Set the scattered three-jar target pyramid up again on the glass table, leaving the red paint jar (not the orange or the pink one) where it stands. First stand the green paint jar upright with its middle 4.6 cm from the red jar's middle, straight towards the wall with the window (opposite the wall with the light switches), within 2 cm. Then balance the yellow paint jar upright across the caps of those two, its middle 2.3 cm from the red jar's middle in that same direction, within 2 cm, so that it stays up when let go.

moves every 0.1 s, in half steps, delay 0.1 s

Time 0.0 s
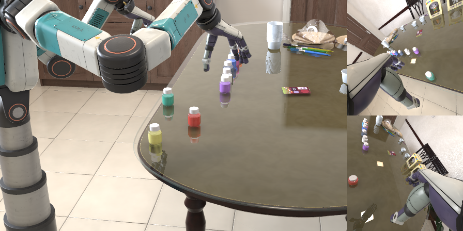C524 R528615596500600500582500557093t515490622i521603619m504605623r487605619l472601598e469586511 L469627689500600500418500443093t515510622i521397619m504395623r487394619l472398598e395639685

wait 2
Li501500500r500508502l500502501
Li502500500m501500500r500536501l501519507
Lm502500500r501558485l504543503
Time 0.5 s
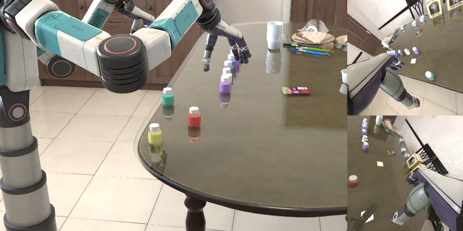C524 R528615596500600500582500557093t515490622i521603619m504605623r487605619l472601598e469586511 L469627689500600500418500443093t515510622i522397619m504395623r487399621l472400599e395639685

Li502500500r503562465l509561482
Lr504540462l509549468
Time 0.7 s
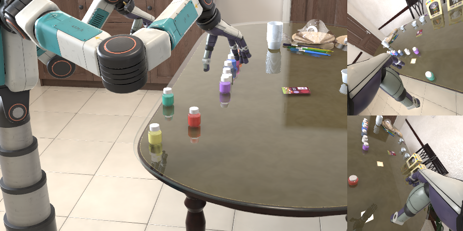C524 R528615596500600500582500557093t515490622i521603619m504605623r487605619l472601598e469586511 L469627689500600500418500443093t515510622i523397619m505395623r487440616l473428605e395639685

Lr503517471l507527470
Ll503508483
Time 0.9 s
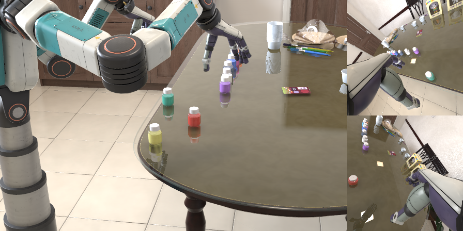C524 R528615596500600500582500557093t515490622i521603619m504605623r487605619l472601598e469586511 L469627689500600500418500443093t515510622i524397619m506395623r491466588l480464582e395639685

hold
L504506499t500496500i500503501m500504500r500501497l501501497e497498507
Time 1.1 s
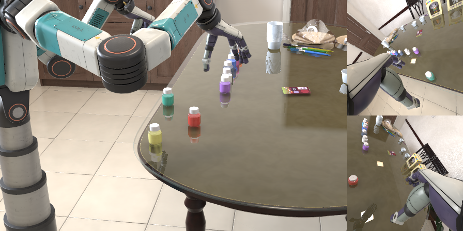C524 R528615596500600500582500557093t515490622i521603619m504605623r487605619l472601598e469586511 L469627689500600500418500443093t515510622i524397619m506395623r491468580l481467572e395639685

L514518498t500493500i500506502m500507500e493496517
L524532496t500490500i500509503m500510500l501500499e488494526
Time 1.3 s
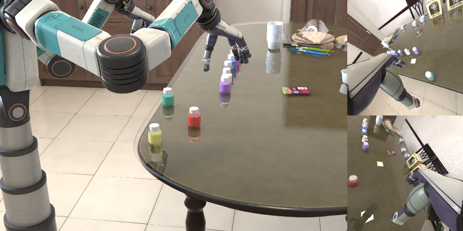C524 R529615596500600500582500557093t515490622i521603619m504605623r487605619l472601598e469586511 L470628688500600500418500443093t515508622i524398620m506397623r491468579l481468571e394639687

R498498500 L534546497t500489500i500508502m500511500e487490532
L540558496t500489500i500509502m500511500e487488532
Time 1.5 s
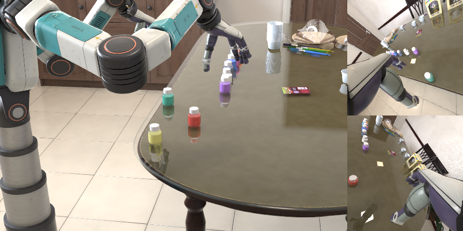C524 R529615596500600500582500557093t515490622i521603619m504605623r487605619l472601598e469586511 L473632688500600500418500443083t515502622i524404621m506403623r491469578l482468571e393638690

L544566495t500488500i500509501m500511500e491486530
L542568495i500509501m500505500e495492517
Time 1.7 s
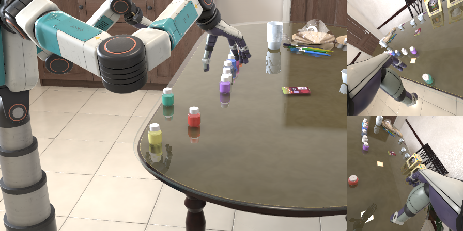C524 R528615596500600500582500557093t515490622i521603619m504605623r487605619l472601598e469585511 L478639688499600500418500443071t515495622i524409622m506410623r491469578l482468571e392636694

L536564494t500499500m500505500e497500505
L528558496t500501500i500503500e497496509
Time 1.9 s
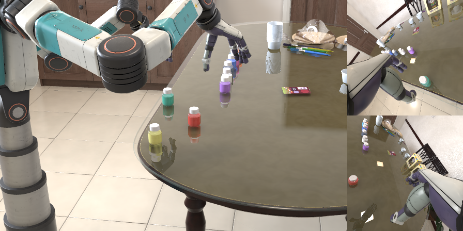C524 R528615596500600500582500557093t515490622i521603619m504605623r487605619l472601598e469586511 L483648687499600500418499443059t515489622i524415623m506414623r491469578l482468571e392636694

L522550497t500501500e495496509
L514540498t500498500i500501500
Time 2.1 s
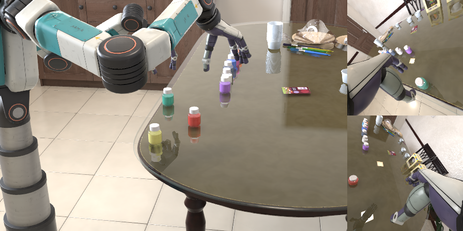C524 R528615596500600500582500557093t515490622i521603619m504605623r487605619l472601598e469585511 L485653687499600500418500443060t515491622i524416623m506416623r491469578l482468571e392635695

L506532499t500496500i500502500m500503500r500500499
L502520498t500488499i499507500m500507499r500501496l501500497
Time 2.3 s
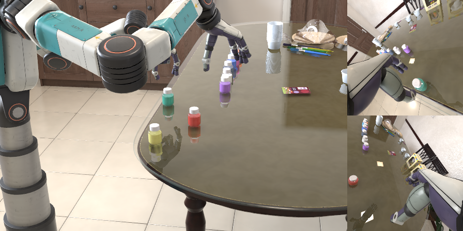C524 R528615596500600500582500557093t515490622i521603619m504605623r487605619l472601598e469585511 L487657687499600500418500443058t515490622i524417623m506417623r491469578l482468571e391636694

L500508500t500498500i500501500m500501500r500500499l501500500
L500502500t500502500i500498500m501498500l500500501
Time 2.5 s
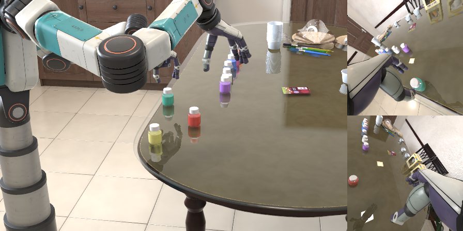C524 R528615596500600500582500557093t515490622i521603619m504605623r487605619l472601598e469585511 L487659686500600500418500443047t515483622i523421623m506421623r491469576l482468569e391637694

hold
Lt500503500r500500501
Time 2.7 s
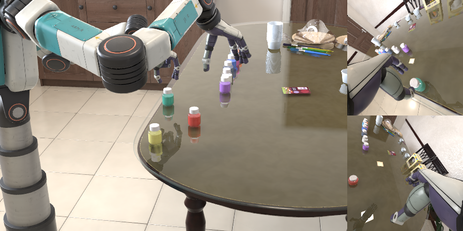C524 R528615596500600500582500557093t515490622i521603619m504605623r487605619l472601598e469585511 L487659687500600500418500443055t515487622i524417623m507418623r491469578l481468570e391637694

Lm500499500
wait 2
L500512498t500498500i500501500m500502500
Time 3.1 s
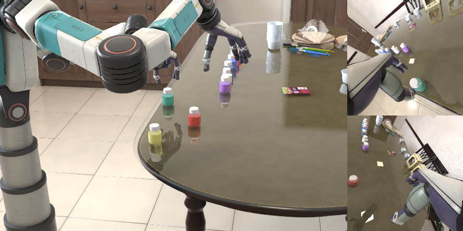C524 R528615596500600500582500557093t515490622i521603619m504605623r487605619l472601598e469585511 L487659687500600500418500443056t515488622i524417623m507417623r491469578l481468571e391637694

L500526498t500495500i500504500m500505500
L498536500
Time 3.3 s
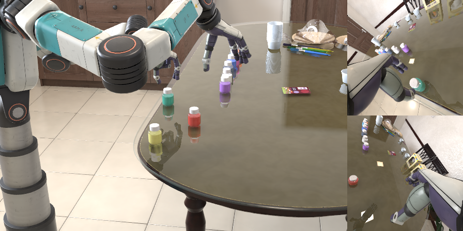C524 R528615596500600500582500557093t515490622i521603619m504605623r487605619l472601598e469585511 L487662686500600500418500443053t515486622i524418623m507419623r491469578l481468571e390637694

L498540500t500499500i500499500m500501500
L498536500t501490498i499504500m500505499r500500498l501500499
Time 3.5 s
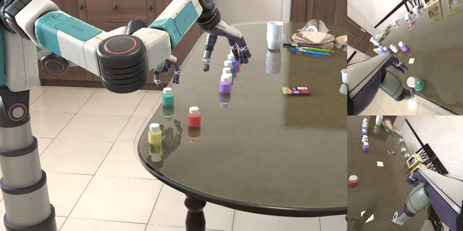C524 R528615596500600500582500557093t515490622i521603619m504605623r487605619l472601598e469585511 L487665686500600500418500443048t515484622i524420623m507421623r491469578l481468571e389639693

L500526500t500502500i500501500m500501500r500500499l501500500
L500514500t499500500i500503500
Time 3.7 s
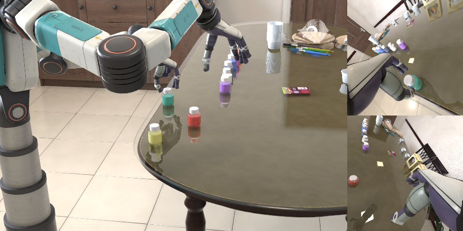C524 R528615596500600500582500557093t515490622i521603619m504605623r487605619l472601598e469585511 L487669686500600500418500443044t516480621i523421623m507423622r491469578l482468570e388639692

Lt500492498i500505499m500505499r500500498l501500499
L498500498t500501500i500501500m500499500r500500501l500499501
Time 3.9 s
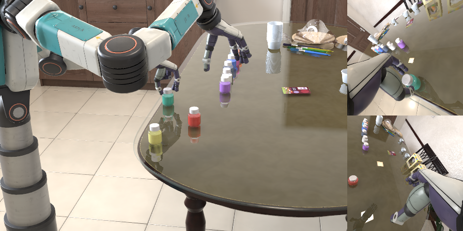C524 R529615596500600500582500557093t515490622i521603619m504605623r487605619l472601598e469586511 L487670687500600500418500443045t515483622i524422623m507423623r491469578l482468570e388640692

Li500499500r500500501
L498498500r500500501
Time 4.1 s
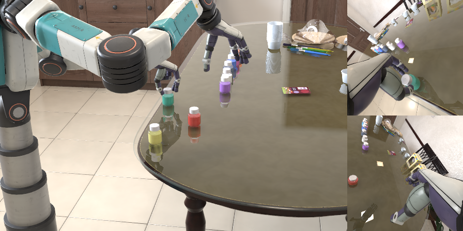C524 R528615595500600500582500557093t515490622i521603619m504605623r487605619l472601598e469585511 L487670686500600500417500444042t515481621i523423623m507424622r492469578l482468570e388640692

R503500506 L501500504
L501500504
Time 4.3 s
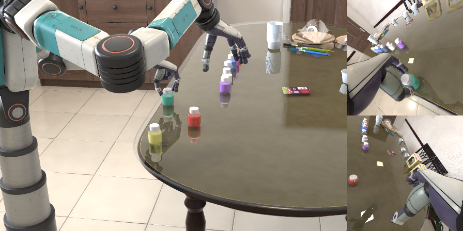C524 R528615596500600500582500557093t515490622i521603619m504605623r487605619l472601598e469586511 L487670686500600500418500443045t515483622i524422623m507423623r492469579l481467571e388640692

Lt500498500i500502500m500501500
R498498500 Lt500495500i500505500m500505500
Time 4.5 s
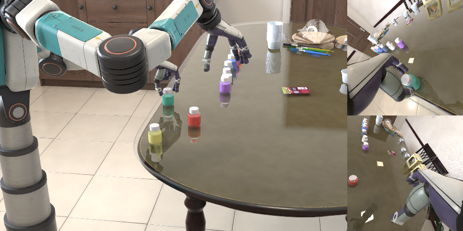C524 R529615596500600500582500557093t515490622i521603619m504605623r487605619l472601598e469586511 L487670687500600500418500443046t515483622i524422623m507422623r492469579l481467571e387640692

R498498500
R500500498 Lt500496500i500505500m500504500
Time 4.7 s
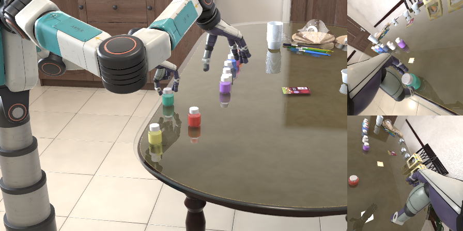C524 R528615596500600500582500557093t515490622i521603619m504605623r487605619l472601598e469586512 L487670687500600500418500443038t515479622i524426623m507426623r492469579l481467571e387640692

R499500496 L500498498t500497500i500505500m500504500
Lt500497500i500505500m500504500
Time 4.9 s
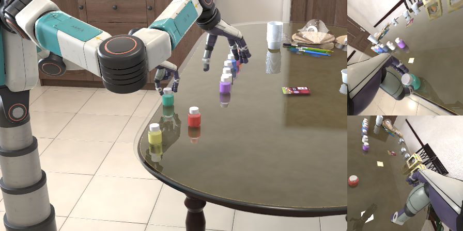C524 R528615596500600500582500557093t515490622i521603619m504605623r487605619l472601598e469586511 L487670686500600500418500443035t515478622i524429623m507428623r492469579l481467571e388640692

Lt500497500i500505500m500504500
Lt500496500i500505500m500504500
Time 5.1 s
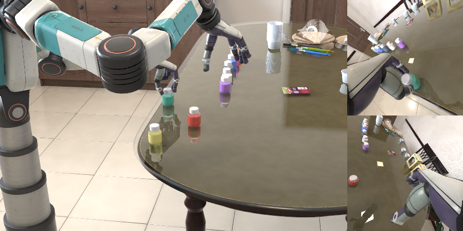C524 R528615596500600500582500557093t515490622i521603619m504605623r487605619l472601598e469585511 L487670686500600500418500443030t515476622i524432623m507431623r492469579l481467571e387640692

Lt500496500i500505500m500504500
Lt500496500i500505499m500504500
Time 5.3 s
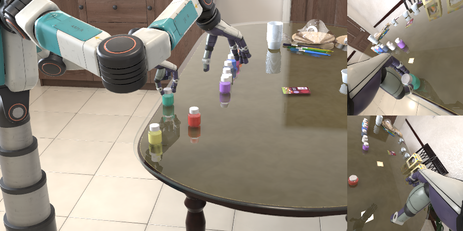C524 R528615596500600500582500557093t515490622i521603619m504605623r487605619l472601598e469585511 L487670686500600500418500443026t515475622i524434623m507433623r492469579l481467571e387640692

L500500500t500499500i500502500m499500500
R500498500 Lt500492498i499504499m500503499r500500498l501500499
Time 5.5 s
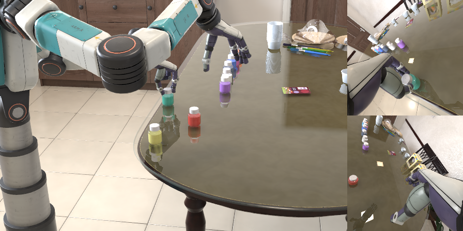C524 R528615596500600500582500557093t515490622i521603619m504605623r487605619l472601598e469586511 L487670686500600500418500443026t515475622i524435623m506434623r492469579l481467571e388640692

Lt501485496i499507499m500506498r500501496l501501496
Lt502481494i499510498m500508497l502501496
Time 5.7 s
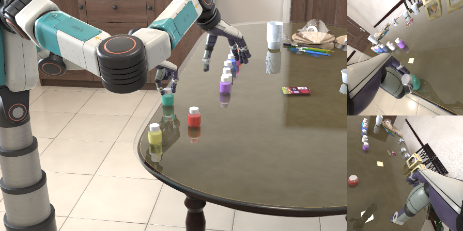C524 R528615596500600500582500557093t515490622i521603619m504605623r487605619l472601598e469586511 L487670686500600500418500443025t515474622i524435623m506434623r492469578l482467570e388640692

Lr500501496l502501496
L500496500t502481494i498511498m499510497r500501496l502500496
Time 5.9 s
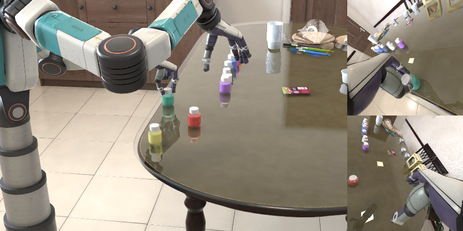C524 R528615596500600500582500557093t515490622i521603619m504605623r487605619l472601598e469586511 L487670686500600500418500443023t515473622i524436623m506434623r492469575l482468567e388640692

L500484500r500501496l501501496
L500468500500496500500r500501496l501501496
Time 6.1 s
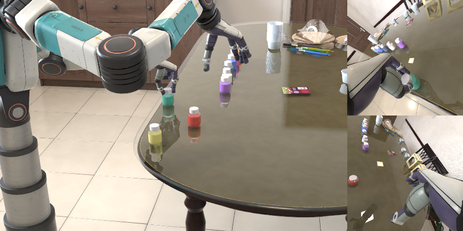C524 R528615596500600500582500557093t515490622i521603619m504605623r487605619l472601598e469586511 L487669686500600500418500443023t515473622i524436623m506435623r492470573l483469564e388639692

L500446498500490500500r500501496l501501496
L502428490500484500500e532482499
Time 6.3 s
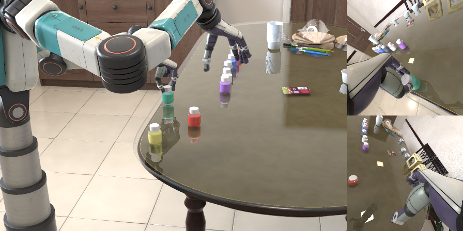C524 R528615596500600500582500557093t515490622i521603619m504605623r487605619l472601598e469586511 L487664686500600500420500440022t515473622i523436623m506435623r492471571l484470561e390638692

L508428460500480500500m500508497r500501496l500500497
L517438428500480500500
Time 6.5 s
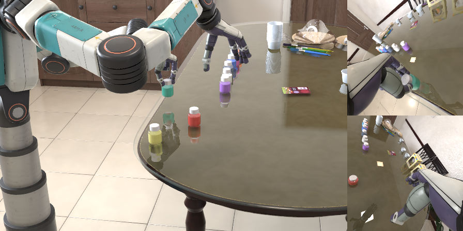C524 R528615596500600500582500557093t515490622i521603619m504605623r487605619l472601598e469586511 L487657685500600500423500436022t515473622i523436623m506435623r492471570l484470560e395637690

L524464405500480502500r500501496l500500498
L526488397500480502500e560490430
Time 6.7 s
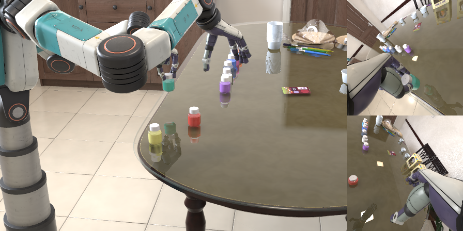C524 R528615596500600500582500557093t515490622i521603619m504605623r487605619l472601598e469586511 L490651673500600500430500429023t515473622i523436623m506435623r492472567l483470558e401635683

L524498397500480500500t503481494r500500497l500499499e557478449
L522498407500480500500e556462467
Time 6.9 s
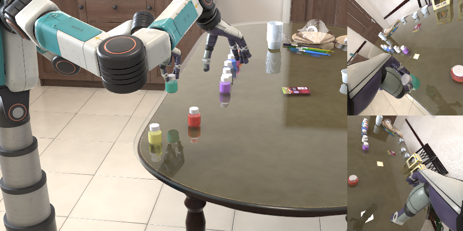C524 R529615596500600500582500557093t515490622i521603619m504605623r487605619l472601598e469586511 L493651664500600500434500425023t515473622i523436623m506435623r492472566l483470557e408633677

L518498422500480500500e553458474
L514498435500482500500r500499498e544462473
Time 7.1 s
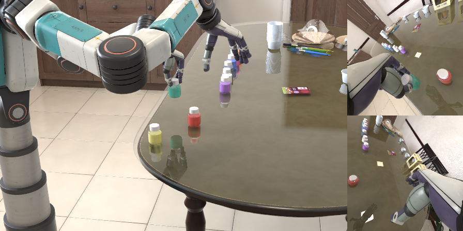C524 R528615596500600500582500557093t515490622i521603619m504605623r487605619l472601598e469586511 L495651654500600500440500420023t515473622i523436623m506435623r492472565l483469557e414629674

L510498450500484500500e535468476
L508498462500488500500e528472483
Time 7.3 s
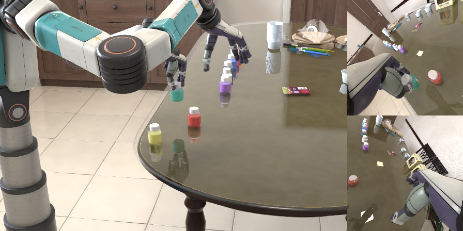C524 R529615596500600500582500557093t515490622i521603619m504605623r487605619l472601598e469586511 L496651648500600500445500416023t515473622i523436623m506435623r492471565l483469557e417625671

L505498479e517480493
L503498491498498500500e509488503
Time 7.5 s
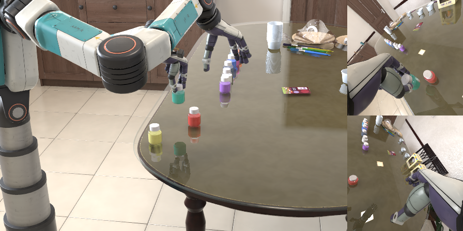C524 R529615596500600500582500557093t515490622i521603619m504605623r487605619l472601598e469586511 L497651644500600500449500414023t515473622i523436623m506435623r492471564l483469557e420623670

Le505494503
hold
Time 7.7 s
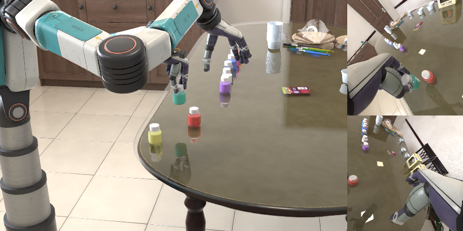C524 R529615596500600500582500557093t515490622i521603619m504605623r487605619l472601598e469586511 L498651644500600500449500414023t515473622i523436623m506435623r492471564l483469557e420622671

hold
hold
hold
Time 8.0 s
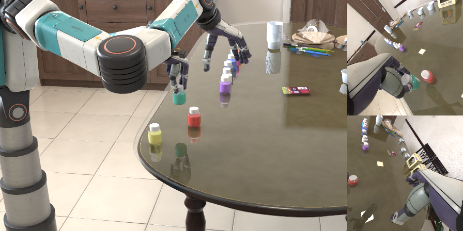C524 R529615596500600500582500557093t515490622i521603619m504605623r487605619l472601598e469586511 L498651644500600500449500414023t515473622i523436623m506435623r492471564l483469557e420622671

hold
L498498500
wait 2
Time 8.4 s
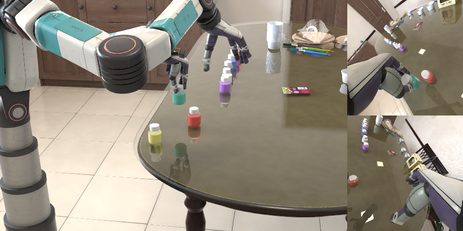C524 R528615596500600500582500557093t515490622i521603619m504605623r487605619l472601598e469586511 L497651644500600500449500414023t515473622i523436623m506435623r492471564l483469557e420622671

hold
L498514500e501496508
L500530500e500492514
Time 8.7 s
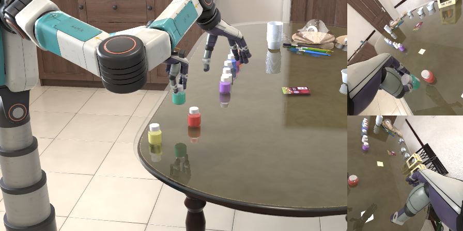C524 R528615596500600500582500557093t515490622i521603619m504605623r487605619l472601598e469586511 L497651644500600500449500414023t515473622i523436623m506435623r492471564l483469557e420622672

L500546500e501490516
L500554500e502490516
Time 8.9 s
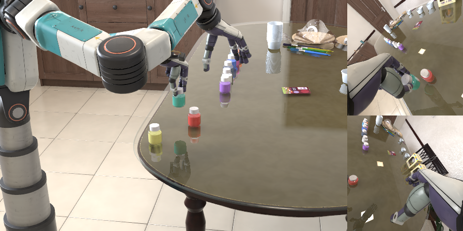C524 R528615596500600500582500557093t515490622i521603619m504605623r487605619l472601598e469585511 L497657644500600500449500414023t515473622i523436623m506435623r492471564l483469557e420621673

L498554500e502492514
L498546500e504494510
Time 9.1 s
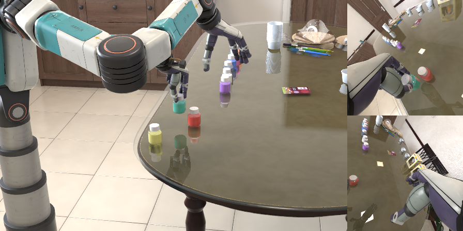C524 R528615596500600500582500557093t515490622i521603619m504605623r487605619l472601598e469586511 L497663644500600500449500414023t515473622i523436623m506435623r492471564l483469557e420620675

L500534500e503494504
L500526500e502496502
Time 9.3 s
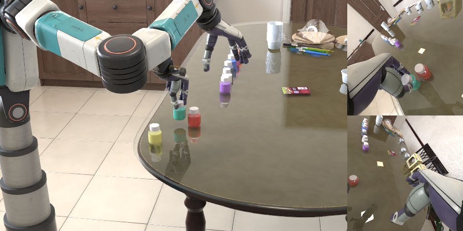C524 R528615596500600500582500557093t515490622i521603619m504605623r487605619l472601598e469586511 L497667644500600500449500414023t515473622i523436623m506435623r492471564l483469557e421619675

L498516498e503494504
L498508500e505492503
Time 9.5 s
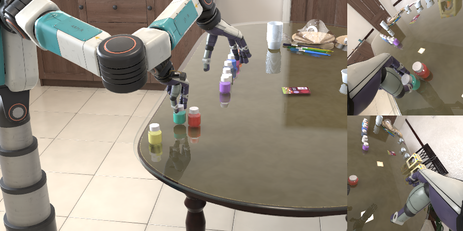C524 R528615596500600500582500557093t515490622i521603619m504605623r487605619l472601598e469586511 L497670644500600500449500414023t515473622i523436623m506435623r492471564l483469557e421619676

hold
hold
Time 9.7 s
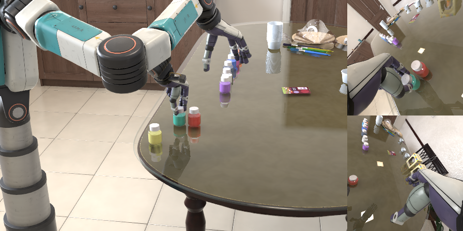C524 R528615596500600500582500557093t515490622i521603619m504605623r487605619l472601598e469585511 L497670644500600500449500414023t515473622i523436623m506435623r492471564l483469557e421618676

L500500500
hold
hold
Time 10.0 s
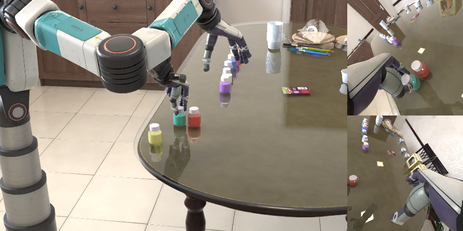C524 R528615596500600500582500557093t515490622i521603619m504605623r487605619l472601598e469585511 L497670644500600500449500414023t515473622i523436623m506435623r492471564l483469557e421618676

hold
Lt501490497i499505499m500504498
Lt501500500i500499500m500499500r500500499
Lt500501500r500500501
Li500499500m500499500r499500500
Lt500500499i500499500m500499500r500500499
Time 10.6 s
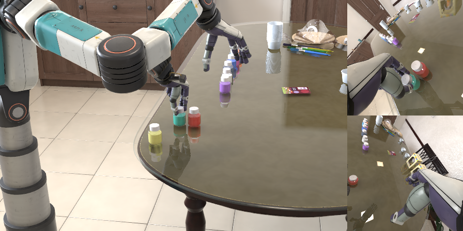C524 R528615596500600500582500557093t515490622i521603619m504605623r487605619l472601598e469585511 L497670644500600500449500414026t515475622i524435623m506434623r492471565l483469557e421618676

Lt500501500i500499500m500499500r500500499
Lt500504500i500493500m500495500r501500500
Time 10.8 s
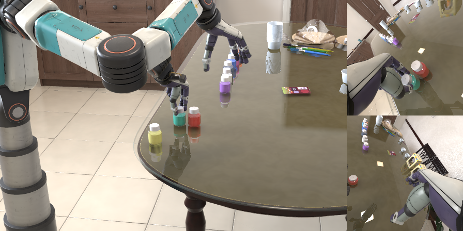C524 R529615596500600500582500557093t515490622i521603619m504605623r487605619l472601598e469585511 L497670644500600500449500414027t515476622i524435623m506433623r492471565l483469557e421618676

Lt500508500i500489500m500492500r500500503l499499504
Lt500509500i500487500m500489500r499499509l500500506
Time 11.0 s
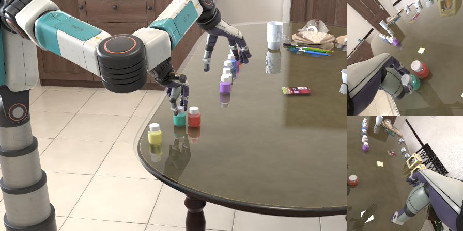C524 R528615596500600500582500557093t515490622i521603619m504605623r487605619l472601598e469585511 L497670644500600500449500414032t515478622i524431624m506431623r493471565l483469557e421618676

Lt500510500i500489499m500489500l500500510
Li500492499m501491500r499498509l500499507
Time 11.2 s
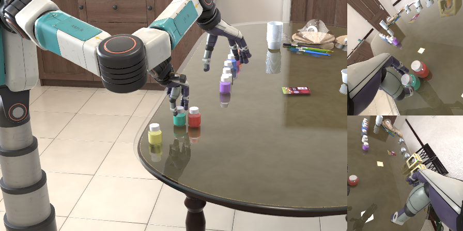C524 R529615596500600500582500557093t515490622i521603619m504605623r487605619l472601598e469585511 L497670644500600500449500414045t515483622i524423624m506424623r492471570l482468561e421618676

Lt500503500r500499503l500499505
L500494500i500498500r500499503
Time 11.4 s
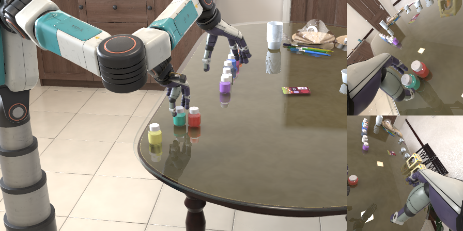C524 R528615596500600500582500557093t515490622i521603619m504605623r487605619l472601598e469585511 L497670644500600500449500414055t515488622i524418623m506418623r491470575l482468566e421618676

L500484500r500499502l500500502e507488507
L498468500500502500500l500500502e513470518
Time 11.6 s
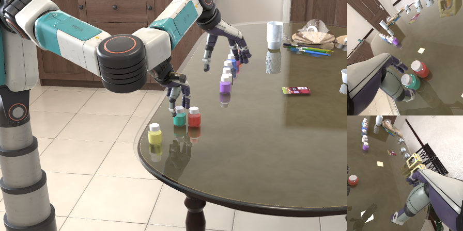C524 R528615596500600500582500557093t515490622i521603619m504605623r487605619l472601598e469585511 L497669644500600500449500414056t515488622i524417623m507417623r492469576l482468567e422617677

L498450498500506500500l500500503e518452527
L489444483500512500500e516452526
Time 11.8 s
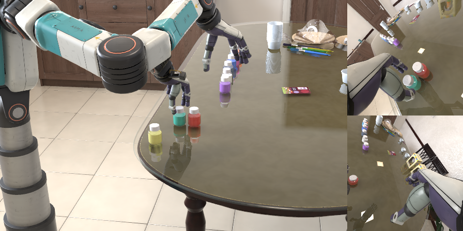C524 R528615596500600500582500557093t515490622i521603619m504605623r487605619l472601598e469585511 L497664644500600500447500415056t515488622i524417623m507417623r491469578l482468569e424612679

L473452458500520500500e510470515
L462468437500526502500
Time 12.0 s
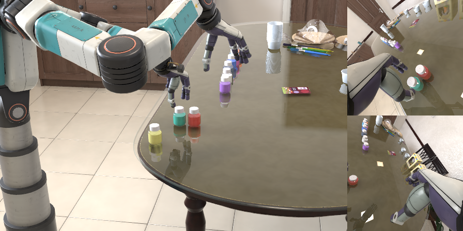C524 R529615596500600500582500557093t515490622i521603619m504605623r487605619l472601598e469585511 L496659641501600500444500417056t515488622i524417623m507417623r491468578l482468570e425608681

L454490424500528502500
L453502422500528500500
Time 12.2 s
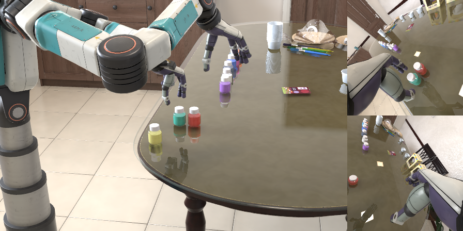C524 R528615596500600500582500557093t515490622i521603619m504605623r487605619l472601598e469585511 L491657634500600500435500424056t515488622i524417623m507417623r491468578l482468570e425609680

L454506426500528500500
L460506436500528500500
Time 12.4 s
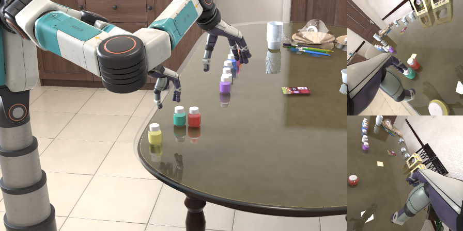C524 R528615596500600500582500557093t515490622i521603619m504605623r487605619l472601598e469586511 L486657625500600500427500431056t515488622i524417623m507417623r491468578l482468570e425611678

L467506444500528500500
L473504458500524500500
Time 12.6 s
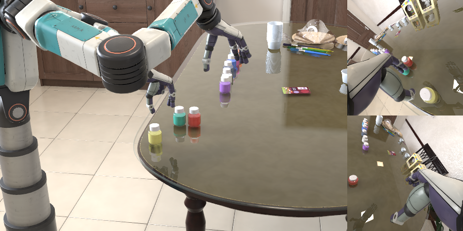C524 R528615596500600500582500557093t515490622i521603619m504605623r487605619l472601598e469586511 L482658619500600500421501439056t515488622i524417623m507417623r491468578l482468570e425612677

L479502469500520502500
L486500478498514502500
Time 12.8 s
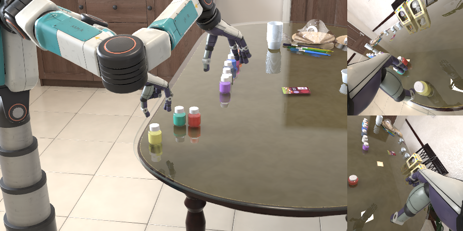C524 R528615596500600500582500557093t515490622i521603619m504605623r487605619l472601598e469586511 L479659614500600501416501446056t515488622i524417623m507417623r491468578l482468570e425612677

L494500489498508500500
L497500496
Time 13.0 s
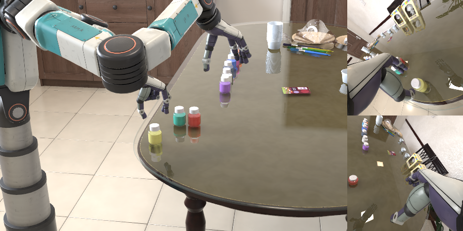C524 R528615596500600500582500557093t515490622i521603619m504605623r487605619l472601598e469585511 L478659612500600500413500451056t515488622i524417623m507417623r491468578l482468570e425612677

hold
hold
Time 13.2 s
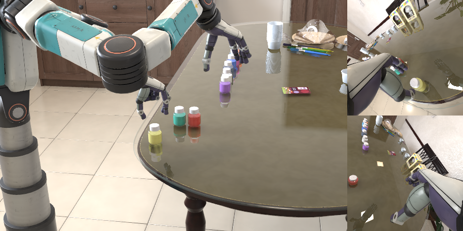C524 R528615596500600500582500557093t515490622i521603619m504605623r487605619l472601598e469585511 L478659612500600500413500451056t515488622i524417623m507417623r491468578l482468570e425612677

L500512498t500497500i500502500m500504500e491520493
L500526498t500495500i500504500m500505500e482538489
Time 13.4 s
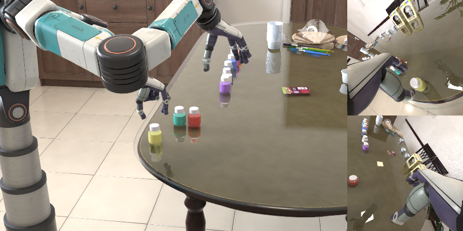C524 R528615596500600500582500557093t515490622i521603619m504605623r487605619l472601598e469585511 L478660612500600500413500451055t515487622i524417623m507417623r491468578l482468570e424614676

L500536498e482536489
L500540500i500503500e480532491
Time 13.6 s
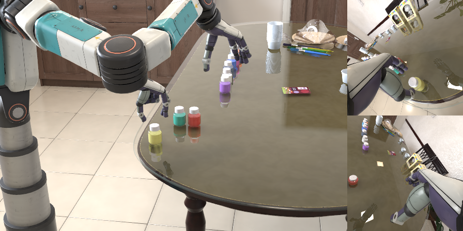C524 R528615596500600500582500557093t515490622i521603619m504605623r487605619l472601598e469586511 L478664612500600500413500451049t515484622i524420623m507421623r491468578l482468570e422618675

L498536500t500500499i500499500m500501500e480530491
L498526500t501494499i500503500m500505499r500501497l500500499e485526492
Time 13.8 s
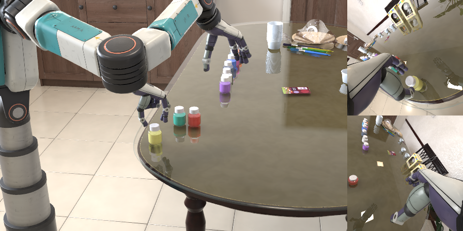C524 R529615596500600500582500557093t515490622i521603619m504605623r487605619l472601598e469585511 L478667612500600500413500451047t515483622i524421623m507422623r491468578l482468570e419621674

L500514500t500501500i500501500m500501500r500500499l500500501e491516495
L500506500t500500501i500501500m500501500
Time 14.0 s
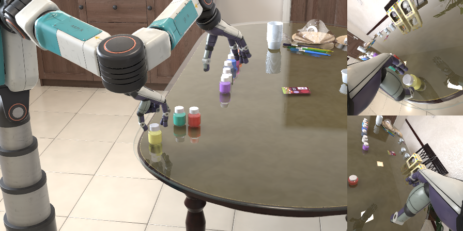C524 R528615596500600500582500557093t515490622i521603619m504605623r487605619l472601598e469586511 L478669612500600500413500451044t515481621i524421623m507424622r492469577l482468569e418623674

Lt500493499i500504500m500503500r500501497l501500499
Lt500501500i500500499m500498500r500500501l500499501
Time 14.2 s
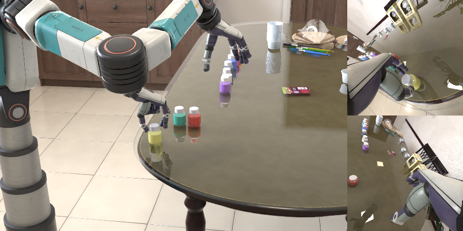C524 R528615596500600500582500557093t515490622i521603619m504605623r487605619l472601598e469586511 L478670612500600500413500451043t515481622i524422623m507424623r492469577l482468570e418623674

Li500499500
Li500498500r500500501
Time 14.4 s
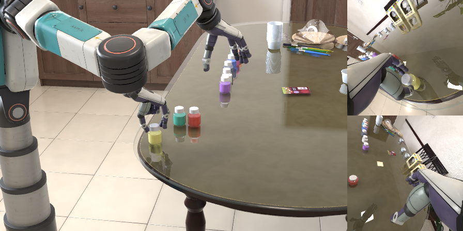C524 R528615596500600500582500557093t515490622i521603619m504605623r487605619l472601598e469586511 L478670612500600500413500451043t515481622i524423623m507423623r492469578l482468570e418623674

Lt500499500i500502500m500502500
Lt500495500i500505500m500505500
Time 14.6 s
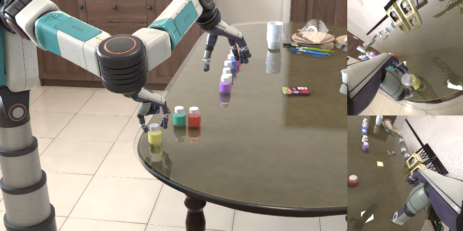C524 R528615596500600500582500557093t515490622i521603619m504605623r487605619l472601598e469586511 L478670612500600500413500451046t515482622i524422623m507422623r492469578l482467570e418623674

Li500505500
Lt500496500i500504500m500505500
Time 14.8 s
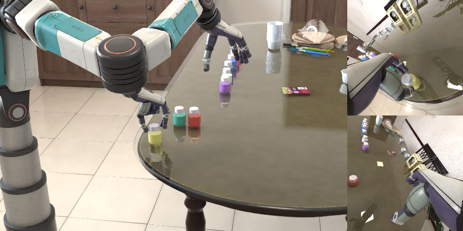C524 R528615596500600500582500557093t515490622i521603619m504605623r487605619l472601598e469586511 L478670612500600500413500451039t515479622i524425623m507425623r492469578l482467570e418623674

Lt500497500i500505500m500505500
Lt500497500i500505500m500505500
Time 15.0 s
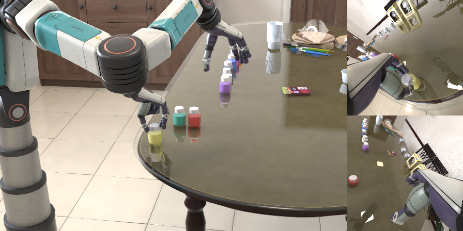C524 R528615596500600500582500557093t515490622i521603619m504605623r487605619l472601598e469586511 L478670612500600500413500451033t515477622i524428623m507429623r492469578l482467570e418623674

Lt500497500i500505500m500505500
Lt500496500i500505500m500505500
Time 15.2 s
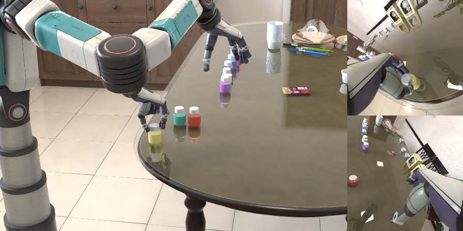C524 R528615596500600500582500557093t515490622i521603619m504605623r487605619l472601598e469586511 L478670612500600500413500451030t515476622i524431623m507431623r492469578l482467570e418623674

Lt500496500i500505500m500505500
Lt500501500i500505500m500499500
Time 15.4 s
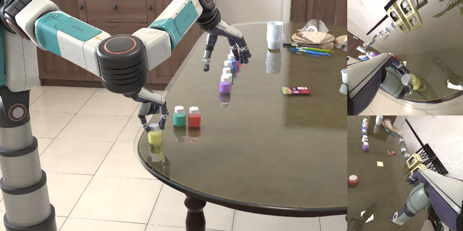C524 R528615596500600500582500557093t515490622i521603619m504605623r487605619l472601598e469586511 L478670612500600500413500451026t515475622i524434623m507433623r492469578l482467570e418623674

Lt500496499i500502500m500502499
Lt501489497i499504499m499505498r500501497l501501498
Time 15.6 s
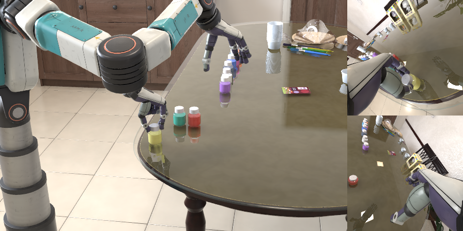C524 R528615596500600500582500557093t515490622i521603619m504605623r487605619l472601598e469586511 L478670612500600500413500451027t515476622i524435623m507433623r492469578l482467570e418623674

Lt501485496i499505499m499507498r500501496l502501496
Lt501488497i499504499m500505498r500501496
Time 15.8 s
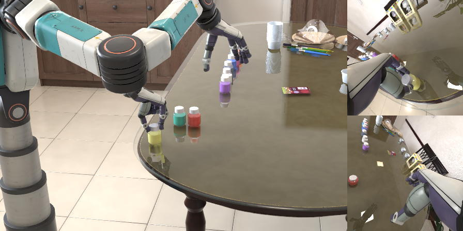C524 R528615596500600500582500557093t515490622i521603619m504605623r487605619l472601598e469586511 L478670612500600500413500451024t515474622i524435623m506434623r492469576l482468568e418623674

Lt501488497i499506499m500506498r500501496l502501496
Lr500501496l501501496
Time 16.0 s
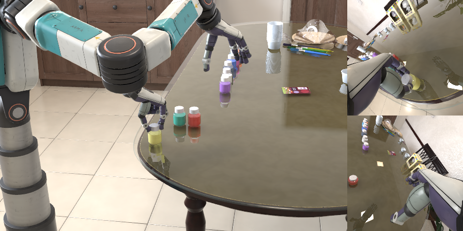C524 R528615596500600500582500557093t515490622i521603619m504605623r487605619l472601598e469586511 L478670612500600500413500451024t515473622i524435623m506434623r492470575l483469566e418623674

Lr500501496l501501496
Lr500501496l501501496
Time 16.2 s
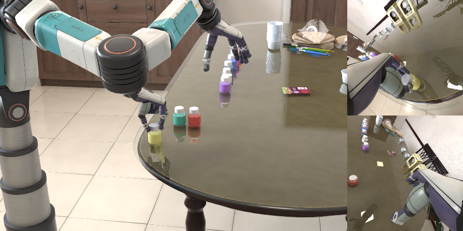C524 R528615596500600500582500557093t515490622i521603619m504605623r487605619l472601598e469586511 L478670612500600500413500451024t515473622i524435623m506434623r492471572l483470563e418623674

Lr500501496l501500496
L500498500r500501496
L500486500r500501496l500500498
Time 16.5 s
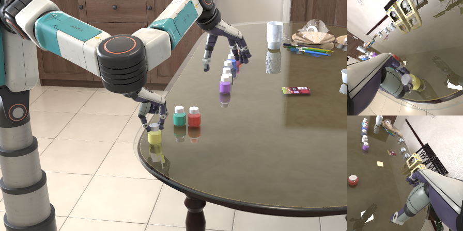C524 R528615596500600500582500557093t515490622i521603619m504605623r487605619l472601598e469586511 L478670612500600500413500451024t515473622i524435623m506434623r492471569l484470560e418623674

L500468500500502500500r500501496l500500498
L500444500500506500500
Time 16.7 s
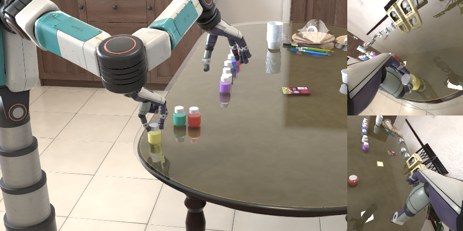C524 R529615596500600500582500557093t515490622i521603619m504605623r487605619l472601598e469586511 L478668612500600500413500451024t515473622i524435623m506434623r492472568l484470559e419623674

L503426504500510500500t501487496i499506498m500507498r500500497l500499499
L515418520500512500500t501485495i499507498m500508497e521452529
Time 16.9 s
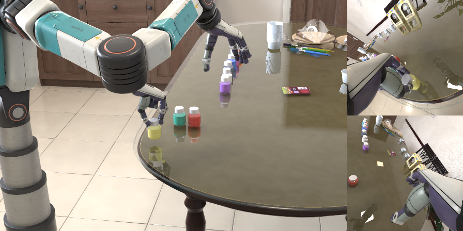C524 R528615596500600500582500557093t515490622i521603619m504605623r487605619l472601598e469586511 L478659612500600500411500455024t515473622i524435623m506434623r492472566l483470557e420620675

L531422542500512500500t501483495i499508498e526428549
L550448563500512500500t501483494m500509497r500499498e513434557
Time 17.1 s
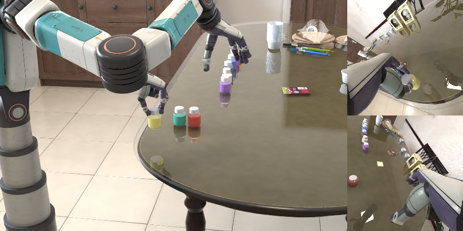C524 R528615596500600500582500557093t515490622i521603619m504605623r487605619l472601598e469585511 L480652615500600500409500458023t515473622i524435623m506434623r492472565l483469557e423612681

L563478577500512500500e497460555
L563494579500512500500e487476549
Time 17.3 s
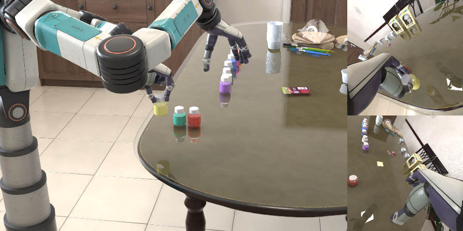C524 R528615596500600500582500557093t515490622i521603619m504605623r487605619l472601598e469585511 L488648624500600500407500463023t515473622i524435623m507434623r492472565l483469557e423607687

L556498574500512500500e488480540
L548498563500512500500
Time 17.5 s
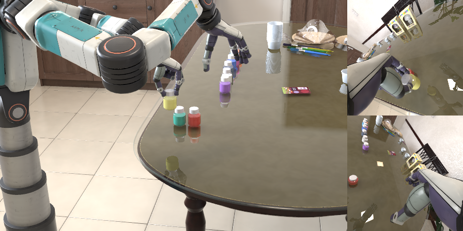C524 R529615596500600500582500557093t515490622i521603619m504605623r487605619l472601598e469585511 L493648631500600500406500466023t515472621i524435623m507434623r492471564l483469557e422605691

L541498552500510498500
L531498540500510498500
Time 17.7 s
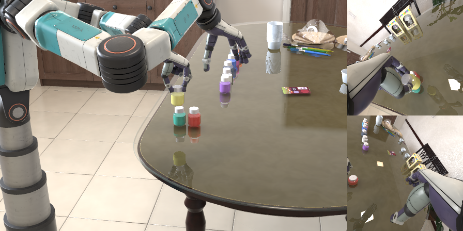C524 R528615596500600500582500557093t515490622i521603619m504605623r487605619l472601598e469585511 L499648637499600500404499470023t515472621i524435623m507434623r492471564l483469557e421604694

L523498529500508500500
L513498518
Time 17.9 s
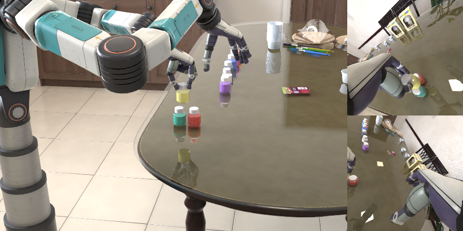C524 R528615596500600500582500557093t515490622i521603619m504605623r487605619l472601598e469585511 L502648642499600500403499474023t515472621i524435623m507434623r492471564l483469557e420603695

L505500507
L502498502500500498500
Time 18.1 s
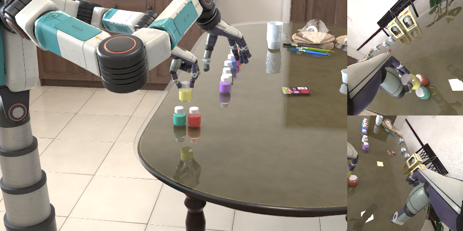C524 R529615596500600500582500557093t515490622i521603619m504605623r487605619l472601598e469585511 L503648643499600500403499475023t515472621i524435623m507434623r492471564l483469557e420603695

L500498500
hold
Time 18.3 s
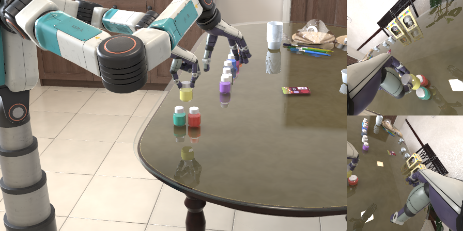C524 R528615596500600500582500557093t515490622i521603619m504605623r487605619l472601598e469585511 L503648643500600500403500475023t515472621i524435623m507434623r492471564l483469557e420603695

hold
L498514498
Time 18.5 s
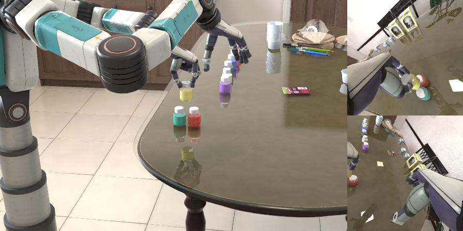C524 R528615596500600500582500557093t515490622i521603619m504605623r487605619l472601598e469585511 L503648643500600500403500475023t515472621i524435623m507434623r492471564l483469557e420603695

L498528498
L500530500
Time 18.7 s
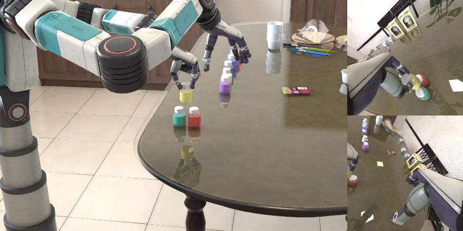C524 R528615596500600500582500557093t515490622i521603619m504605623r487605619l472601598e469585511 L503651643500600500403500475023t515472621i524435623m507434623r492471564l483469557e419605695

L500524500
L498516500
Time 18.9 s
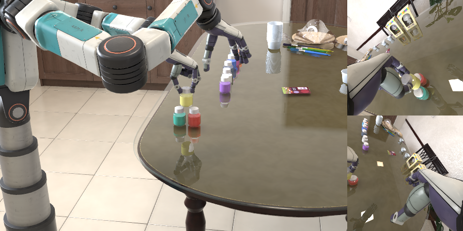C524 R529615596500600500582500557093t515490622i521603619m504605623r487605619l472601598e469585511 L503654643500600500403500475023t515472621i524435623m507434623r492471564l483469557e419606695

L498508500
L500502500t502484495m499510496r499500498
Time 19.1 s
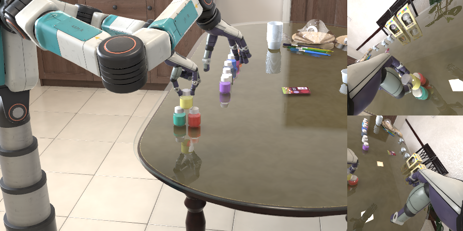C524 R528615596500600500582500557093t515490622i521603619m504605623r487605619l472601598e469585511 L503655643500600500403500475023t515472621i524435623m507434623r492471564l483469557e419607694

hold
hold
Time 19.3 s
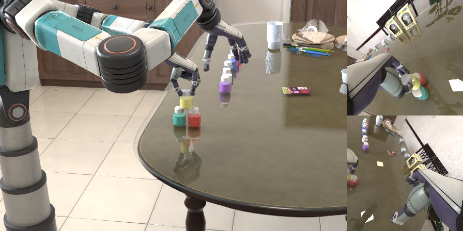C524 R528615596500600500582500557093t515490622i521603619m504605623r487605619l472601598e469585511 L503655643500600500403500475023t516473621i524435623m506434623r492472564l483469557e419607694

hold
Lt500492498i499504499m500505498r500500499
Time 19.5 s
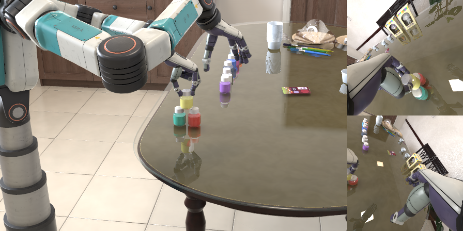C524 R528615596500600500582500557093t515490622i521603619m504605623r487605619l472601598e469585511 L503655643500600500403500475023t516473622i524435623m506434623r492472564l483469557e419607694

Lt499500500i500499500m501500500r501500500l501500500
Lt500501500m500499500r501500500l501500500
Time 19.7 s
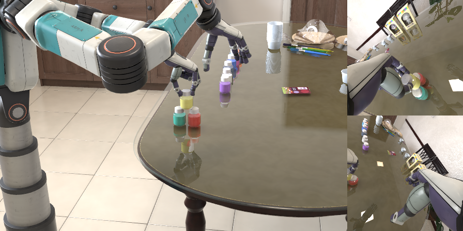C524 R528615596500600500582500557093t515490622i521603619m504605623r487605619l472601598e469585511 L503655643500600500403500475025t516474622i524434623m507433623r492472564l483469556e419607694

Li500499500m500499500r499500500l500500501
Lt500500499i500499500m500499500r499500500l499500500
Lt500501500i500499500m500499500
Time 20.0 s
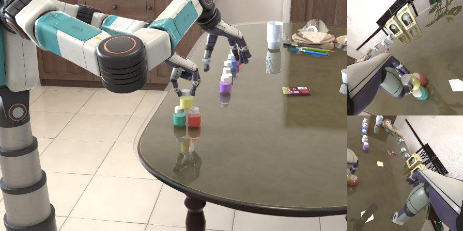C524 R528615596500600500582500557093t515490622i521603619m504605623r487605619l472601598e469585511 L503655643500600500403500475027t516475621i524433623m506432623r492472565l482469557e419607694

Lt500505500i500495500m500494500l500500501
L498500500t499509500i500491500m500491500r500499505l501500506
Lt499511500i500488500m500489500r500499506l500500509
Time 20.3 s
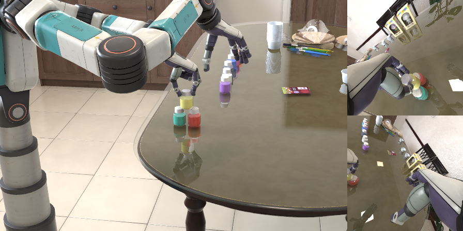C524 R528615596500600500582500557093t515490622i521603619m504605623r487605619l472601598e469585511 L503655643500600500403500475032t516477622i524431623m506429623r492472565l482469557e419607694

Lt499510500i500488500m500490500l501500508
Lt500506500m500493500r499498508l500499507
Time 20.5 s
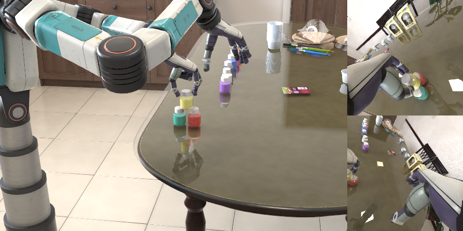C524 R528615596500600500582500557093t515490622i521603619m504605623r487605619l472601598e469585511 L503655643500600500403500475047t515484622i524423623m506422623r492471570l482469563e419607694

Lt500502500l500498504
L500492500r500499503l500498504
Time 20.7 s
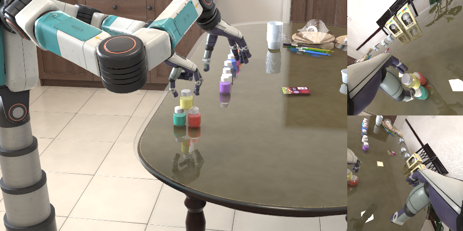C524 R528615596500600500582500557093t515490622i521603619m504605623r487605619l472601598e469585511 L503655643500600500403500475055t515488622i524418623m506418623r492470574l482469566e419607694

L500482500r500499502e505484505
L498464498
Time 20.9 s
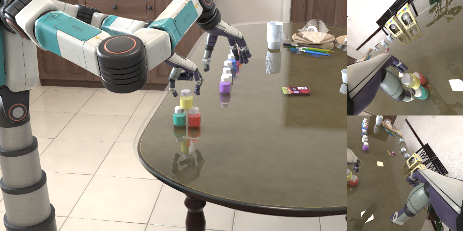C524 R528615596500600500582500557093t515490622i521603619m504605623r487605619l472601598e469585511 L503653643500600500403500475056t515488622i524417623m507417623r491469577l482468568e419606695

L496442501l500500502
L480430503
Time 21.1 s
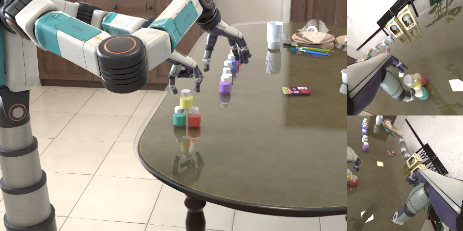C524 R529615596500600500582500557093t515490622i521603619m504605623r487605619l472601598e469586511 L503648643500600500403500475056t515488622i524417623m507417623r491468578l482467569e420603696

L457430507
L439444510l500500501
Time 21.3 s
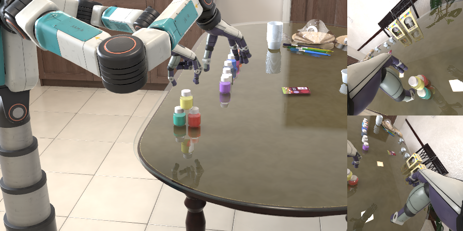C524 R529615596500600500582500557093t515490622i521603619m504605623r487605619l472601598e469585511 L500642643500600500403500475056t515488622i524417623m507417623r491468578l482468570e419600699

L437460510
L445474509e479488532
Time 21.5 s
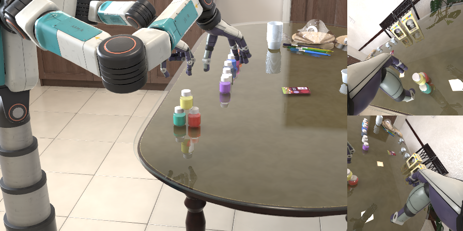C524 R528615596500600500582500557093t515490622i521603619m504605623r487605619l472601598e469585511 L493636644501600500403501475056t515488622i524417623m507417623r491468578l482468570e416599703

L457482507
L468488505
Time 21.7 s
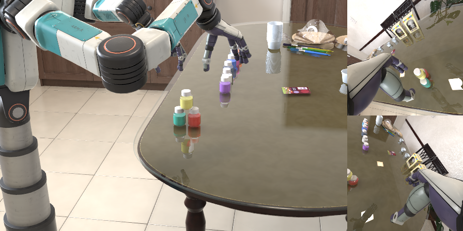C524 R528615596500600500582500557093t515490622i521603619m504605623r487605619l472601598e469585511 L488634645501600500403501475056t515488622i524417623m507417623r491468578l482468570e414598706

L482494503
hold
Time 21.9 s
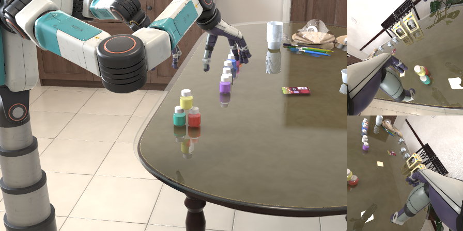C524 R528615596500600500582500557093t515490622i521603619m504605623r487605619l472601598e469585511 L485633646500600500403500475056t515488622i524417623m507417623r491468578l482468570e413598707

L498498498
hold
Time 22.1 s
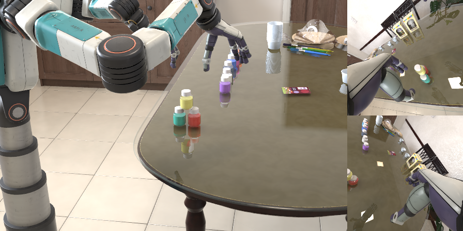C524 R529615596500600500582500557093t515490622i521603619m504605623r487605619l472601598e469585511 L484633646500600500403500475056t515488622i524417623m507417623r491468578l482468570e413598707

hold
hold
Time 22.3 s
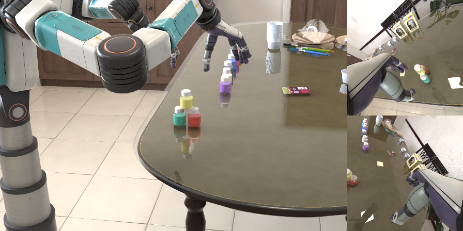C524 R528615596500600500582500557093t515490622i521603619m504605623r487605619l472601598e469585511 L484632646500600500403500475056t515488622i524417623m507417623r491468578l482468570e413598707

L500500500
hold
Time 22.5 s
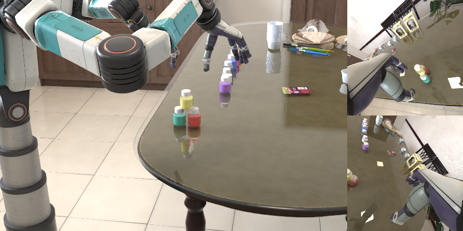C524 R528615596500600500582500557093t515490622i521603619m504605623r487605619l472601598e469585511 L484632646500600500403500475056t515488622i524417623m507417623r491468578l482468570e413598707

hold
hold
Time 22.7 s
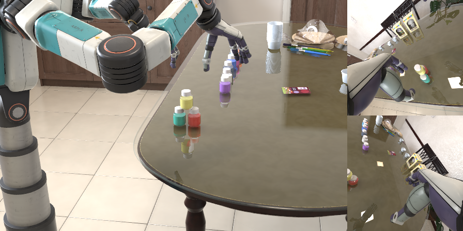C524 R528615596500600500582500557093t515490622i521603619m504605623r487605619l472601598e469585511 L484633646500600500403500475056t515488622i524417623m507417623r491468578l482468570e413598707

done
